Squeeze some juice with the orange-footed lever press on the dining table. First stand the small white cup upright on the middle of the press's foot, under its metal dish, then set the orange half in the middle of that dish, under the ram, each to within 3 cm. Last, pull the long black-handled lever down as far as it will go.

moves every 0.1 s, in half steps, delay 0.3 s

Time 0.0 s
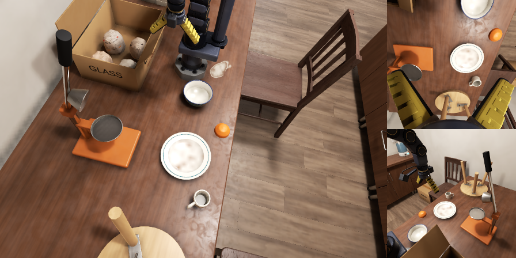C562 R500620386500600500597500477088e514557431

hold
R506512487501494504500
R515528469503482511500
R527546450507468519500
R534560433509454526500
R538566426509446532500
R537568425509440534500
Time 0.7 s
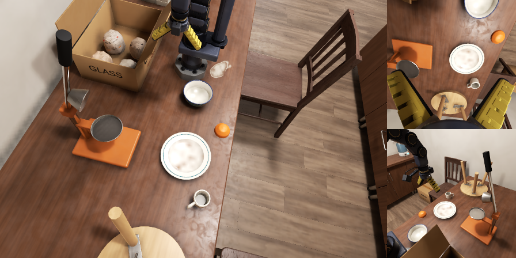C562 R502624382494600502599506487088e516558427

R535564431511438534500
R534562435510438536500
R531562436510440536500
R529560438510440536500
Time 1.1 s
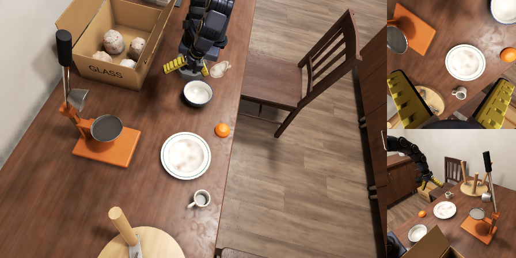C562 R510639366470595502592528529088e529567410

R528558441510438536500
R528556441510438536500
R528558441511438534500
R527558443511438534500
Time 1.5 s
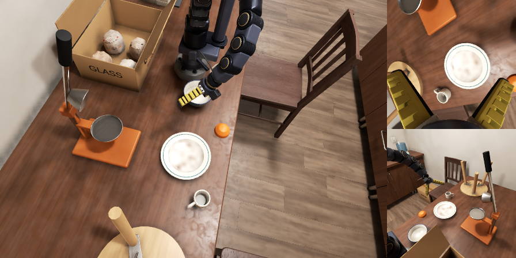C562 R517652352446584490558545568088e546580398

R525560443508438536500
R523558442508438536500
R523560442510438536500
R524562440510438536500
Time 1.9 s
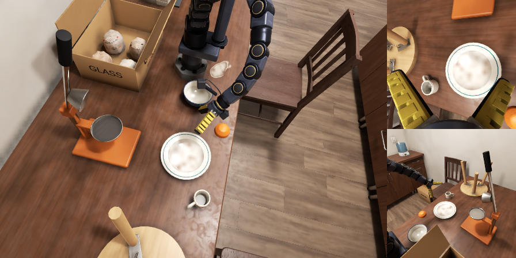C562 R523665340435570469508547588088e559596392

R524564438510438536500e501582484
R527568437510438536500e486576475
R525570435511440534500e472574469
R526574433511442534500e456574460
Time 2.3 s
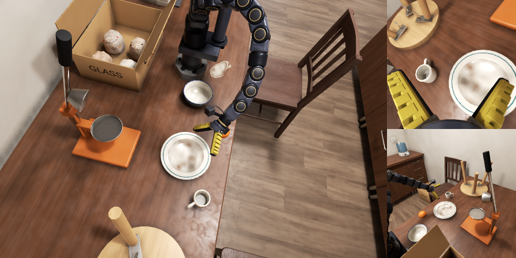C562 R528679327439556444456535583088e565615391

R527570437509448528500e449566454
R523558442506456523500e449554454
R516544453503468518500e458542458
R510532465501478511500e472532467
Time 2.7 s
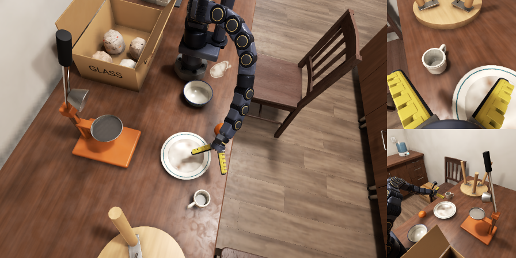C562 R534695313455548425418512556088e559631383

R504520478500488506500
hold
hold
hold
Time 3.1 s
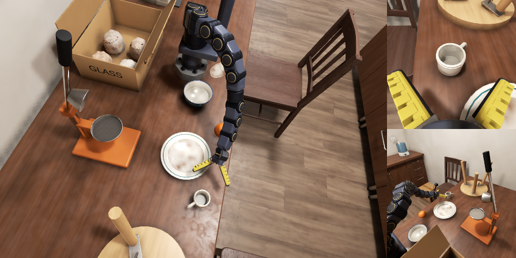C562 R538704304467546418407501538088e551641374

R497502497500500500486
R491520483500498500500
R484540468
R479544458
R474538453
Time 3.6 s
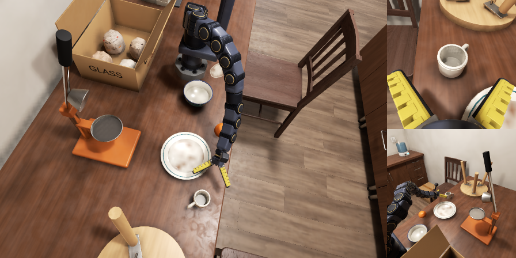C562 R538705303467545417407500537087e550642373

R479524458
R486514471
R492506483
hold
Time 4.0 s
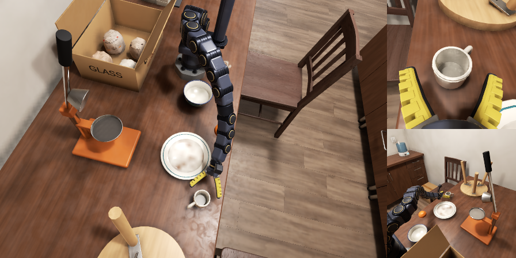C562 R534713295468545417407500536075e541652365

hold
R500500500500500500460
R500500500500500500460
R500500500500500500460
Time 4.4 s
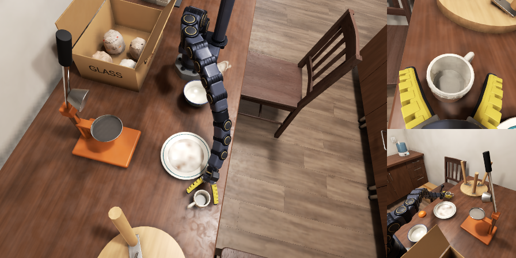C562 R532715290468545417407500536075e538655362

R500500500500500500460
R500500500500500500490
R500500500500500500490
R500500500500500500490
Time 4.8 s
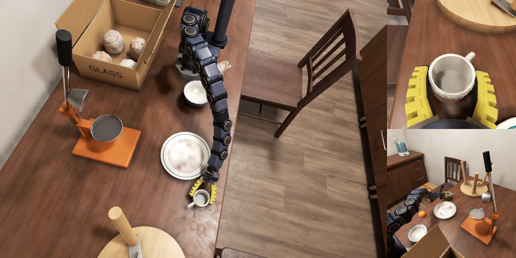C562 R532715290468545417407500536054e537655362

hold
hold
hold
hold
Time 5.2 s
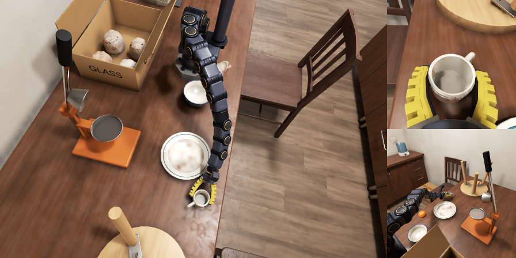C562 R532715290468545417407500536054e537655362

R491474508
R480450519500502500500
R453454538500506500500
R430470553500510500500e497452532
R415482563500512500500e497464530
R411490568500512500500e500474527
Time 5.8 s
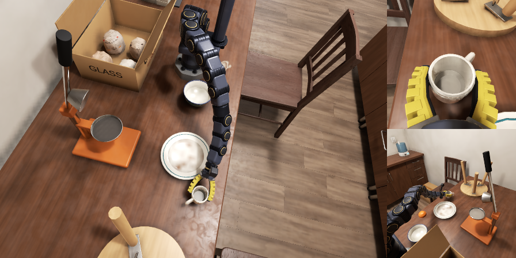C562 R529708294468545417407500536054e538649364

R409496567500514500500e498482520
R411494568500514500500e496486513
R416496567500514500500e492492514
R414496566500516500500e483496509
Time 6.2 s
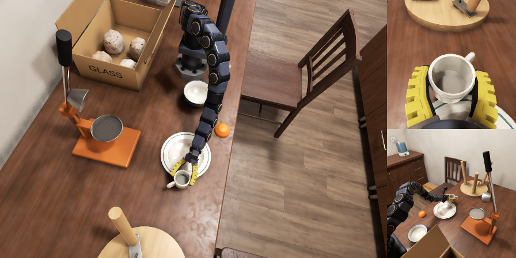C562 R508705310460546421411500545054e537640372

R414498566500516500500e474498505
R413500568500514500500e467502505
R415500569500514500500
R413500568498514499500
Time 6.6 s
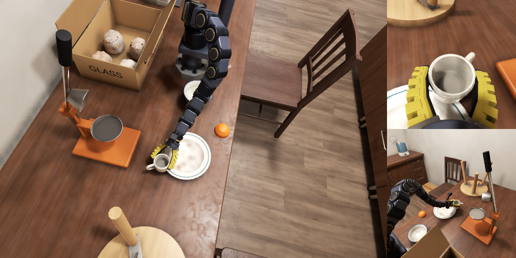C562 R491705323452546425416500554054e535639374

R413500568498514499500
R416500567500512500500
R424500559499510502500
R436500548500508500500
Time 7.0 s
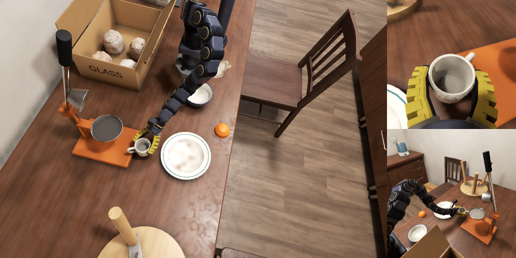C562 R472705338445546430422500562054e527640376

R451500538
R465500527500504500500
R483500514
R494500505
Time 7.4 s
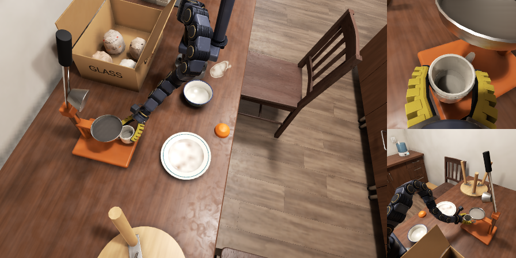C562 R456705351440546434426500567054e512641378

hold
hold
R487504488
R472510475501498502500
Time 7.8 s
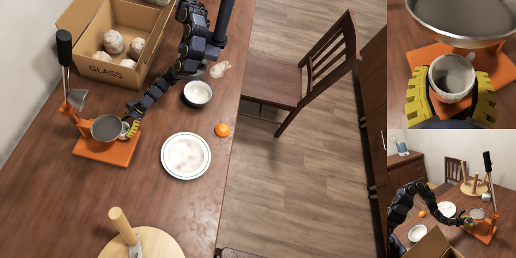C562 R454705353439546435427501568054e510641378

R468514474
R474516476
R482516484
R489512488500500500532
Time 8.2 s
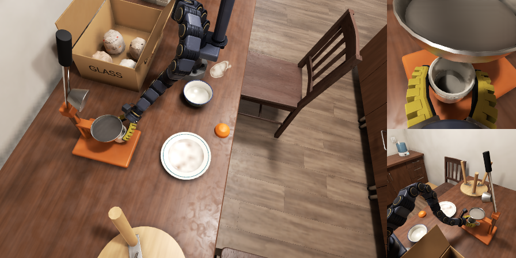C562 R449707348439545435427499568054e504642378

R493506496
hold
hold
hold
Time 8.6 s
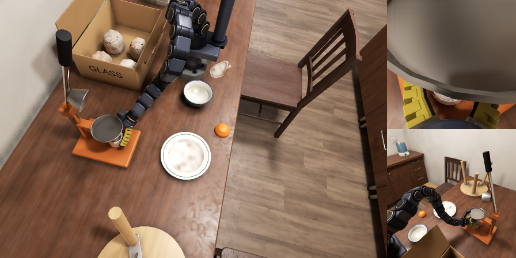C562 R446710345439545435427499568076e499643378

hold
R518494518503500497500
R539482538507500492500
R554468545509504484500
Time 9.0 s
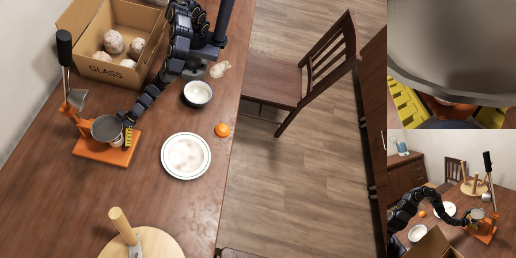C562 R446710346439545435427499568088e499643378

R567460543511512478500
R584468533504526472500
R600484521497536466500
R605490518495544461500
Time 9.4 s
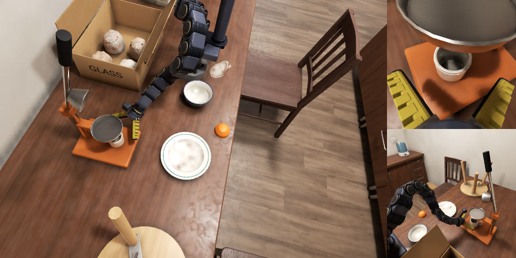C562 R455704353442554439428502570088e509639379

R604492516493550458500
R602494515492552456500
R599496517492552456500
R595498516492552456500
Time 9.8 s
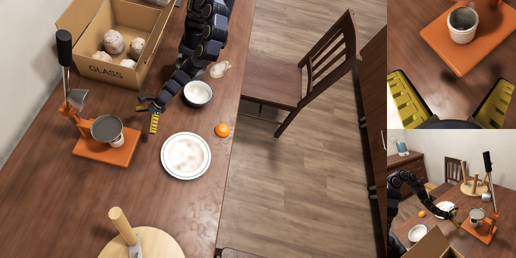C562 R476700359442568454453519586088e525624380

R594500513493552454500
R592502514493552454500
R591504516493552454500
R592504514493552454500e536484521
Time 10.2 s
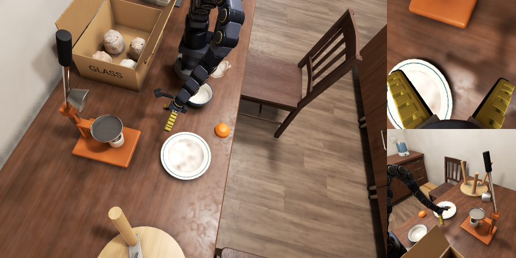C562 R497700363452582470498533594088e537613383

R590504514494550457500e525482516
R588506513493548458500
R586506513493546460500
R576506512495540467500
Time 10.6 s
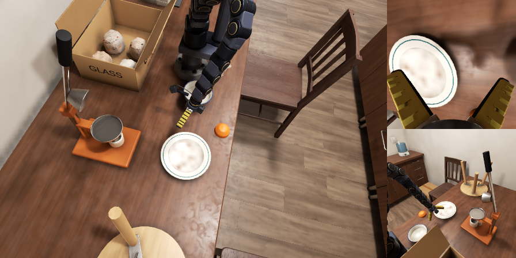C562 R518700367474595481550530581088e547608388

R563506512495530474500e450488485
R555506512496526478500e436496483
R556506508496526478500e443506488
R559506511496526478500e458516494
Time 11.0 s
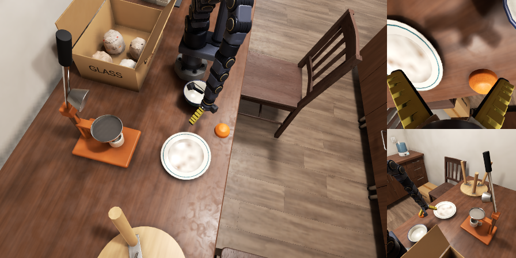C562 R533702369491598482576518563088e544605388

R565506513496526478500e470524495
R557506511497520482500e480524498
R541506508498514487500
R522502504
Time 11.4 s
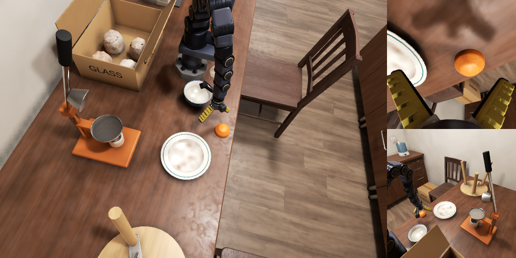C562 R546703371503598479589507546088e533606385

R506500500
hold
hold
R507524490
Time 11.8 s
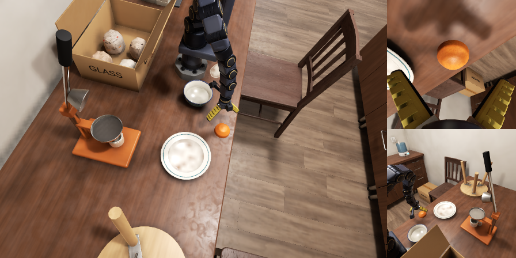C562 R554704373509597478593500538088e529610385

R515548477
R516558473
R514560475
R509550482
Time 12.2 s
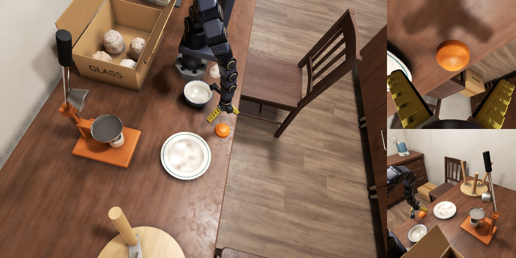C562 R555707371509597478593500538088e529613383

R505534491
R502516494
hold
hold
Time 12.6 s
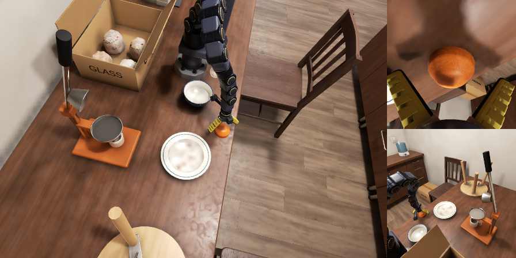C562 R558719367509597478593500538088e532625378

R500500500500500500460
R500500500500500500460
R499500502500500500460
R499500502500500500460
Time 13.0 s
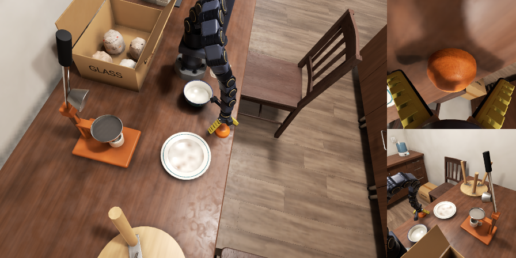C562 R558720366509597478593500538088e532627378

R500500500500500500490
R502502501501500498490
R502502501501500498490
R500502500500500500490
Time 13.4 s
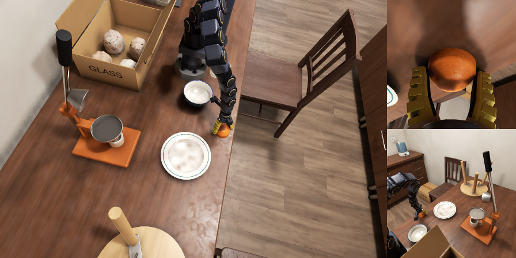C562 R558720366509597477593501538056e532627378

R500502500500500500490
R500502500501500498490
R500502500501500498490
hold
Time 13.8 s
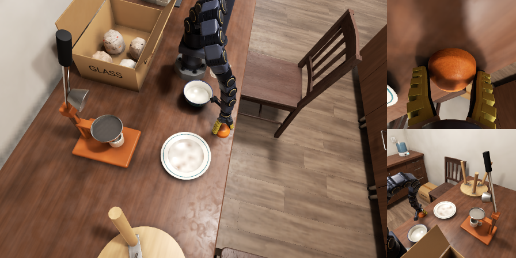C562 R558720366509597477593501538056e532627378

hold
R490478497502502501500e504470499
R476452495502504501500e501442504
R453436488500514500500
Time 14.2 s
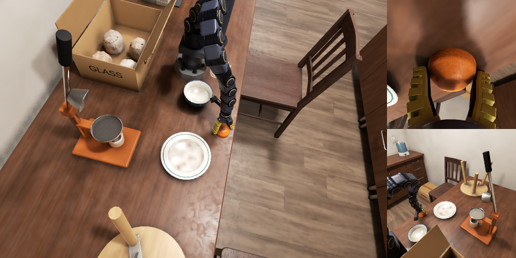C562 R558720366509597477593500538056e532627378

R434432485500526500500
R423438486502532501500
R419448487502536501500
R417456484500538500500
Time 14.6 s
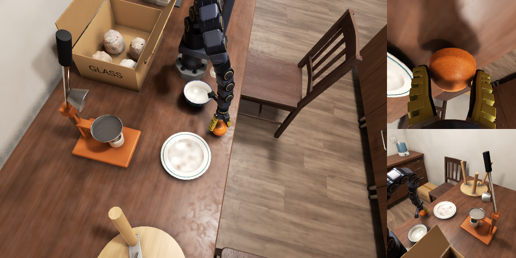C562 R550710365507597477595500530055e530617379

R420462483500536500500
R421466485500536500500
R427466487500538500500
R429466487500538500500
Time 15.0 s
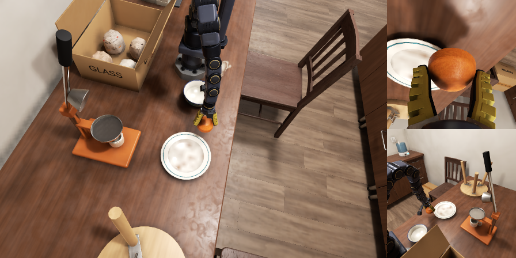C562 R533698361501597476600500504055e522604384

R431468488500536500500
R431468486500536500500e436496525
R431468486499538502500e443498525
R432470489500538500500e454496522
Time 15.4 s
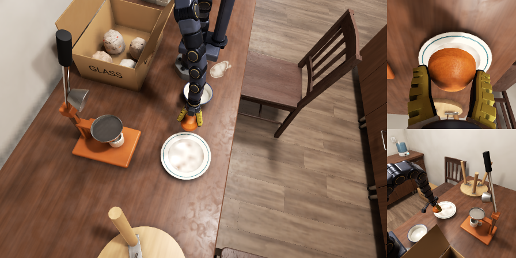C562 R517691358495597477597499476055e507600388

R431470486500538500500e461494518
R430470484500536500500e464496515
R429470487500536500500e469498514
R425472484499536502500
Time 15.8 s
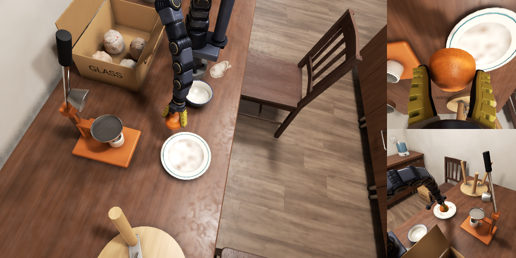C562 R502684355489597479586499449055e494599393

R423474486501536502500
R419474485500536500500
R415476485500538500500
R408478481499536502500
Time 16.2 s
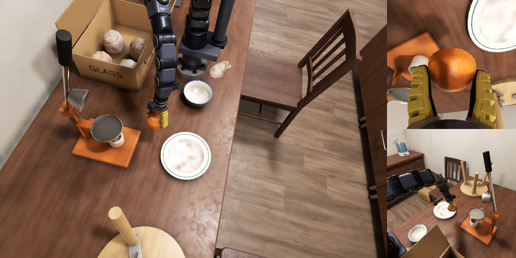C562 R485678351483597484569500428055e487598396

R408482481499532502500
R414488481499526502500e490506470
R426494482499518502500
R442498485
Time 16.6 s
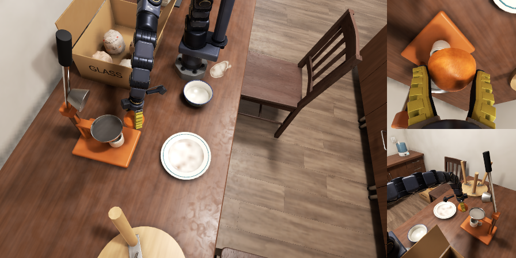C562 R466673348480597489547500412055e482598395

R460500488
R481502494
R494502498
hold
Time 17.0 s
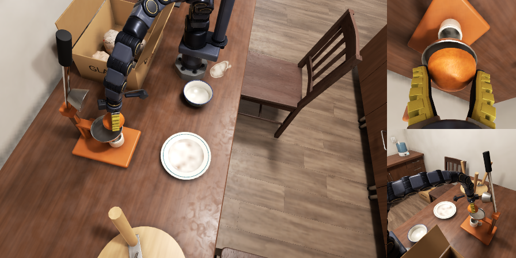C562 R450672344478597491536500407055e480602388

hold
R488516497
R476532491
R478540491
R485540495
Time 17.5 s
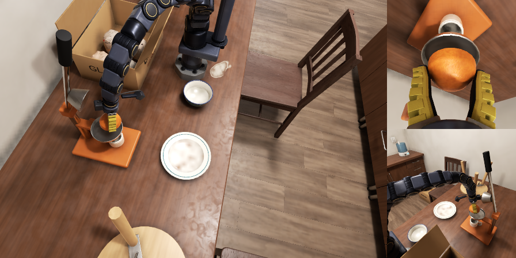C562 R449673344478597491537500407055e480602388

R492536498
R497526497498500499530
R500514500
hold
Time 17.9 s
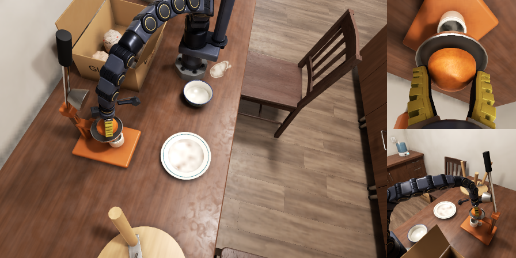C562 R445681343478597492537500407055e479609383

hold
hold
hold
R506474502
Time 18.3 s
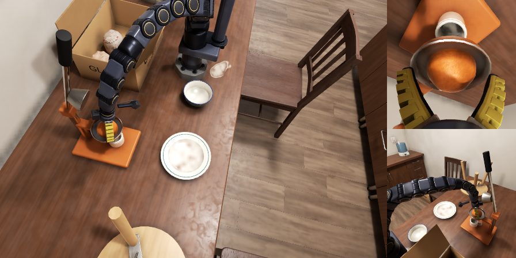C562 R444684343478597491537499407080e479611383

R518448503500500500486
R538434499495504496500
R553426497488508492500
R553426505476518483500
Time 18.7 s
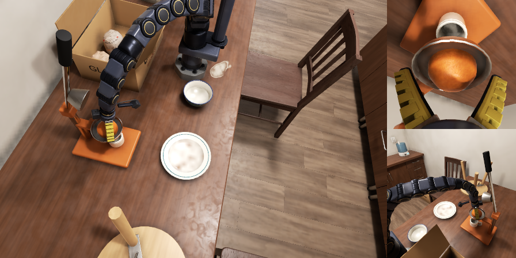C562 R445682343478597491537500407080e479610384

R542432514464526475500e468446589
R529436521458530471500e459452596
R522440525459532469500e462466601
R515442525457532469500
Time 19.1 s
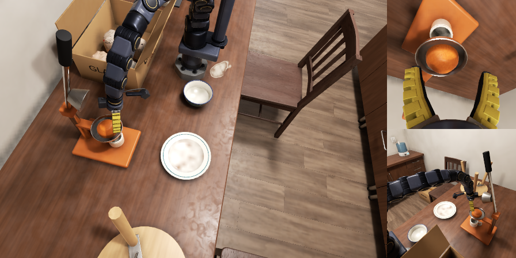C562 R455667343483597482530488405068e479598394

R511444526457532471500e475486599
R510448524457530471500e482492591
R506448523457530469500
R503448520457530469500
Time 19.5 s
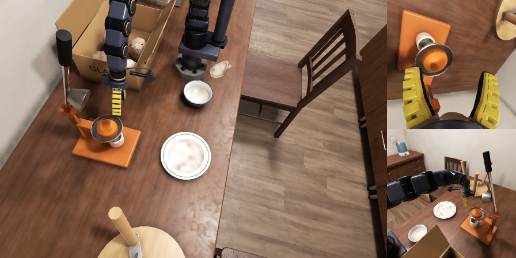C562 R460653348496589455501455411068e472590415

R499448516455532470500e498502570
R495450515457532471500e503504561
R492450512457530469500e503512555
R489448509457530471500e502516549
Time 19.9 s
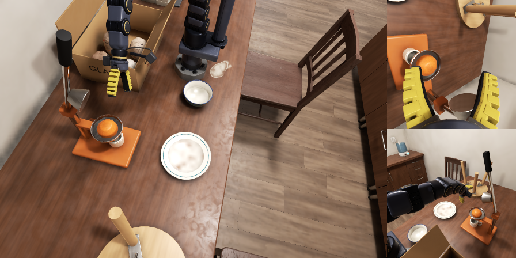C562 R462642353500571429470432433068e469589434

R487448509458530473500
R488446507457530471500
R484444506457530471500
R482442505457530471500e511504514
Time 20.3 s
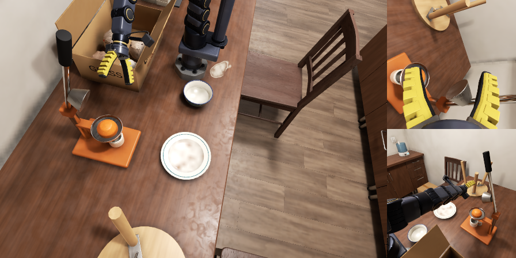C562 R460630355494545411442426467068e470590445

R478440504458530473500e514494502
R477440501460530474500e512494495
R477442500462528474500e511496491
R477446500466522480500e508494488
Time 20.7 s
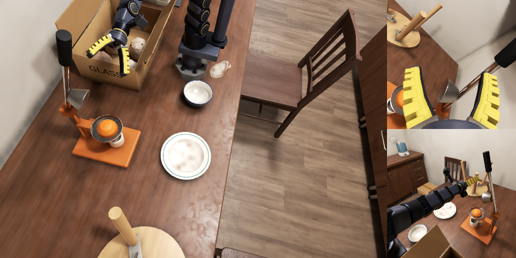C562 R457618357478517404423437506068e472592451

R477450501473518484500
R481458501482512489500
R485466500491506495500
R494482500
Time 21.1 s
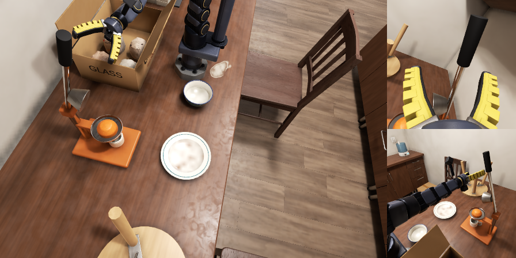C562 R452605357460496408417458538068e474590449

hold
R500498500
hold
R497500495
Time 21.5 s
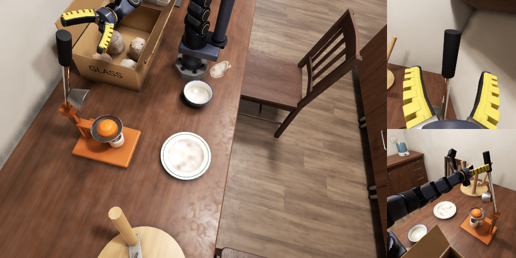C562 R449598357455491411418466546068e475588448

R488500476
R478500456
R473500444498502499500
R471500442499502498480
R476500453
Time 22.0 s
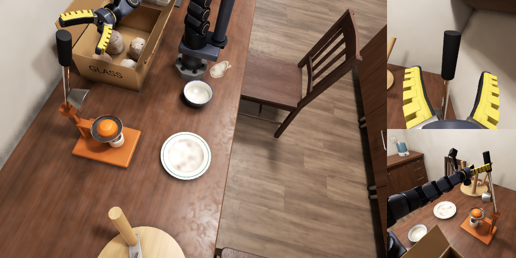C562 R447598355455491411418466546068e474588446

R482496468
R493500481
hold
hold
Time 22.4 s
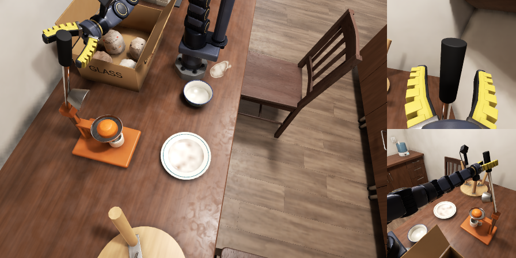C562 R441597343454491412418467547051e471589434

R500500500500500500480
hold
hold
hold
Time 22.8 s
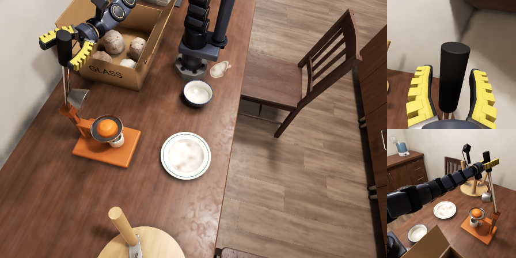C562 R440597341454491412418467546049e470589432

hold
hold
R524512495503500511500e511492491
R550524487506500521500
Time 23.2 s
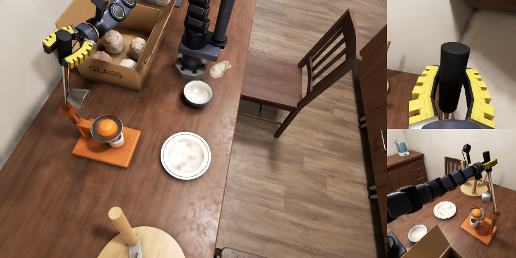C562 R440597341454491412418467546031e470589432

R565534484509498528500
R572540482510494530500
R570544483515488527500
R563544483518482524500
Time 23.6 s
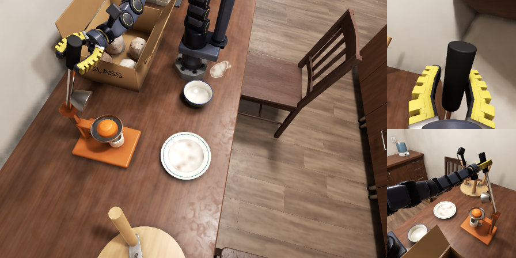C562 R448601339455489411422457545031e473588430

R558544486520480523500
R554544487523480521500e515492484
R547546489523480519500e515490484
R543548490526480518500
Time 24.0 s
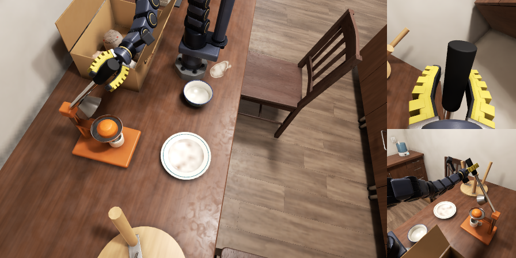C562 R462610336467491406428437531031e476589425

R540548491527482516500
R538548490527482516500
R536552490528484517500
R534552491528484517500
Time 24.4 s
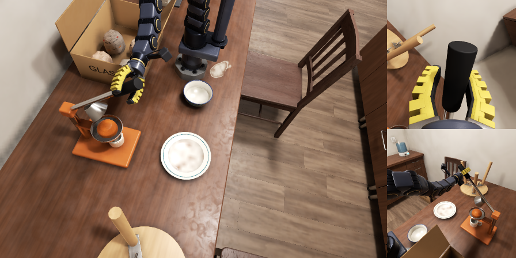C562 R473621333482506402436424508031e479587421

R531554493531484515500
R529554494531486515500
R528558496530488517500
R526560495528490517500
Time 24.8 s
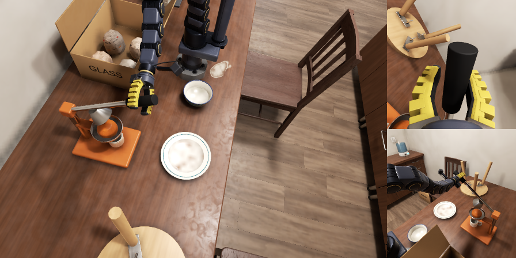C562 R480632331492525403446417483031e482586416

R522562496530492517500
R520564495530492519500
R518570497530494519500
R515574498527496521500e562516439
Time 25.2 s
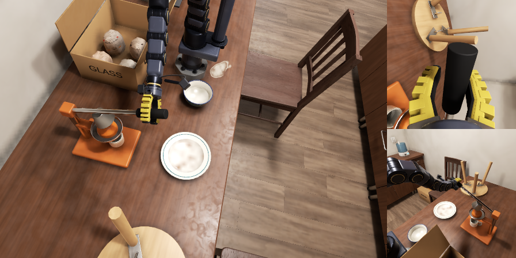C562 R487645330496546411460418459031e488586409

R513568498519498522500
R509562498510500522500
R504550499508500517500
R502532499503500511500
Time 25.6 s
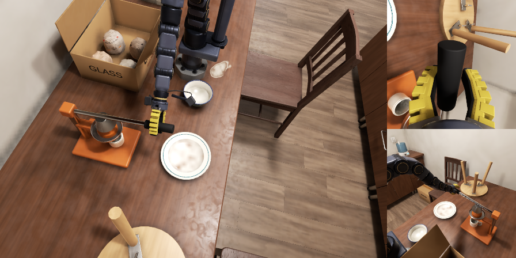C562 R490661330491562422475423441031e498588397

R500514500500500506500
hold
hold
R501510502
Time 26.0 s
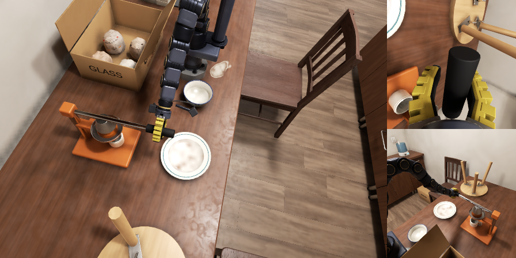C562 R491669329484564424483423439031e510594389

R501514502502500501506
R501518502
R501522502
R499498502500500500500
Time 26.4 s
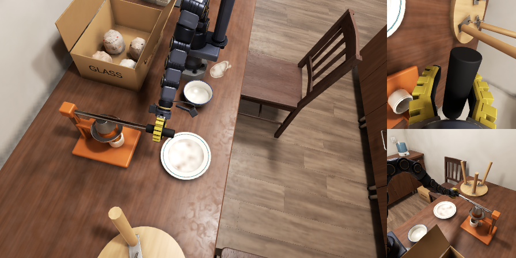C562 R491670329484563424484423439031e511595388

R501494504
hold
hold
hold
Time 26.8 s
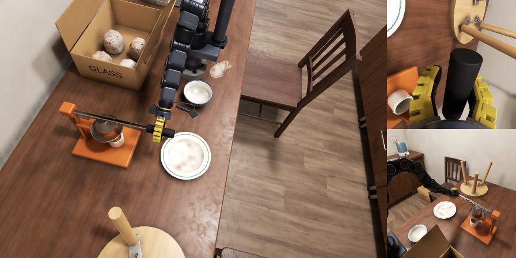C562 R491669329484563424484423439029e511595388

hold
R500492506502500499530
R502480509
R504470516
R506464529
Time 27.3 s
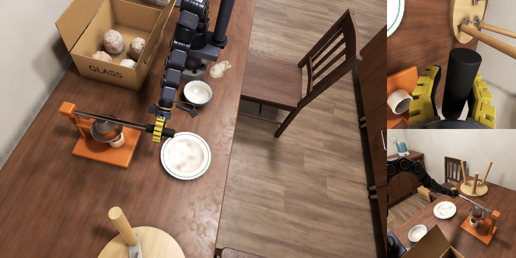C562 R491669329484564425484423438031e510594389

R510454545
R512446551
R510444551
R508448544
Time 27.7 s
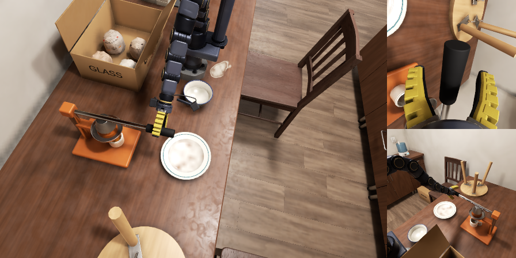C562 R492664333484564425483423438063e510589394

R506456535
R505466526
R504484516
R501494504
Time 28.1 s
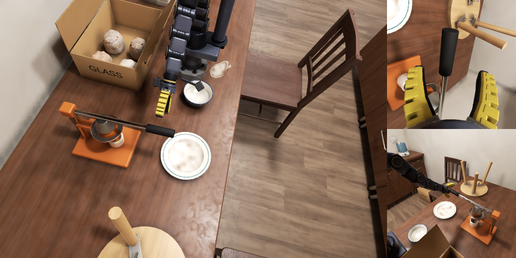C562 R494652344484564425483423438063e512580408

R500498500
hold
hold
hold
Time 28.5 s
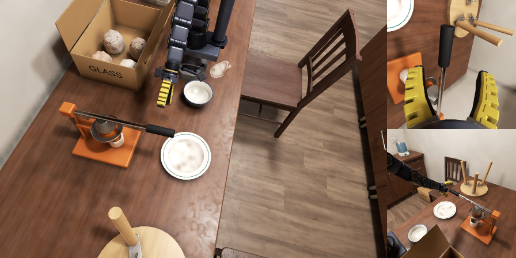C562 R495647348484564425483423438063e512576414

hold
hold
hold
hold
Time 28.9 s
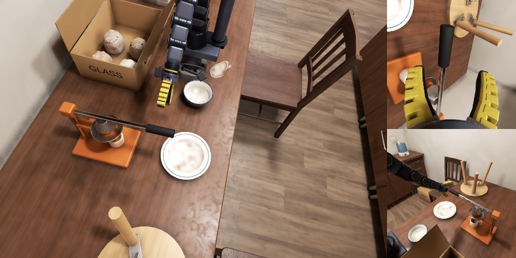C562 R495647347484564425483423438063e512576414

hold
hold
hold
hold
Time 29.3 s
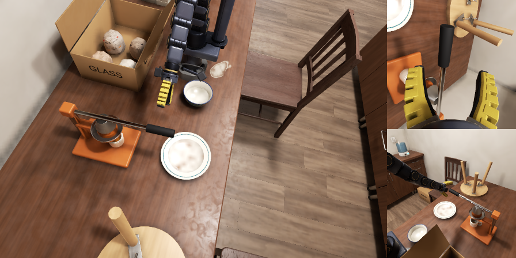C562 R495647347484564425483423438063e512576414

done
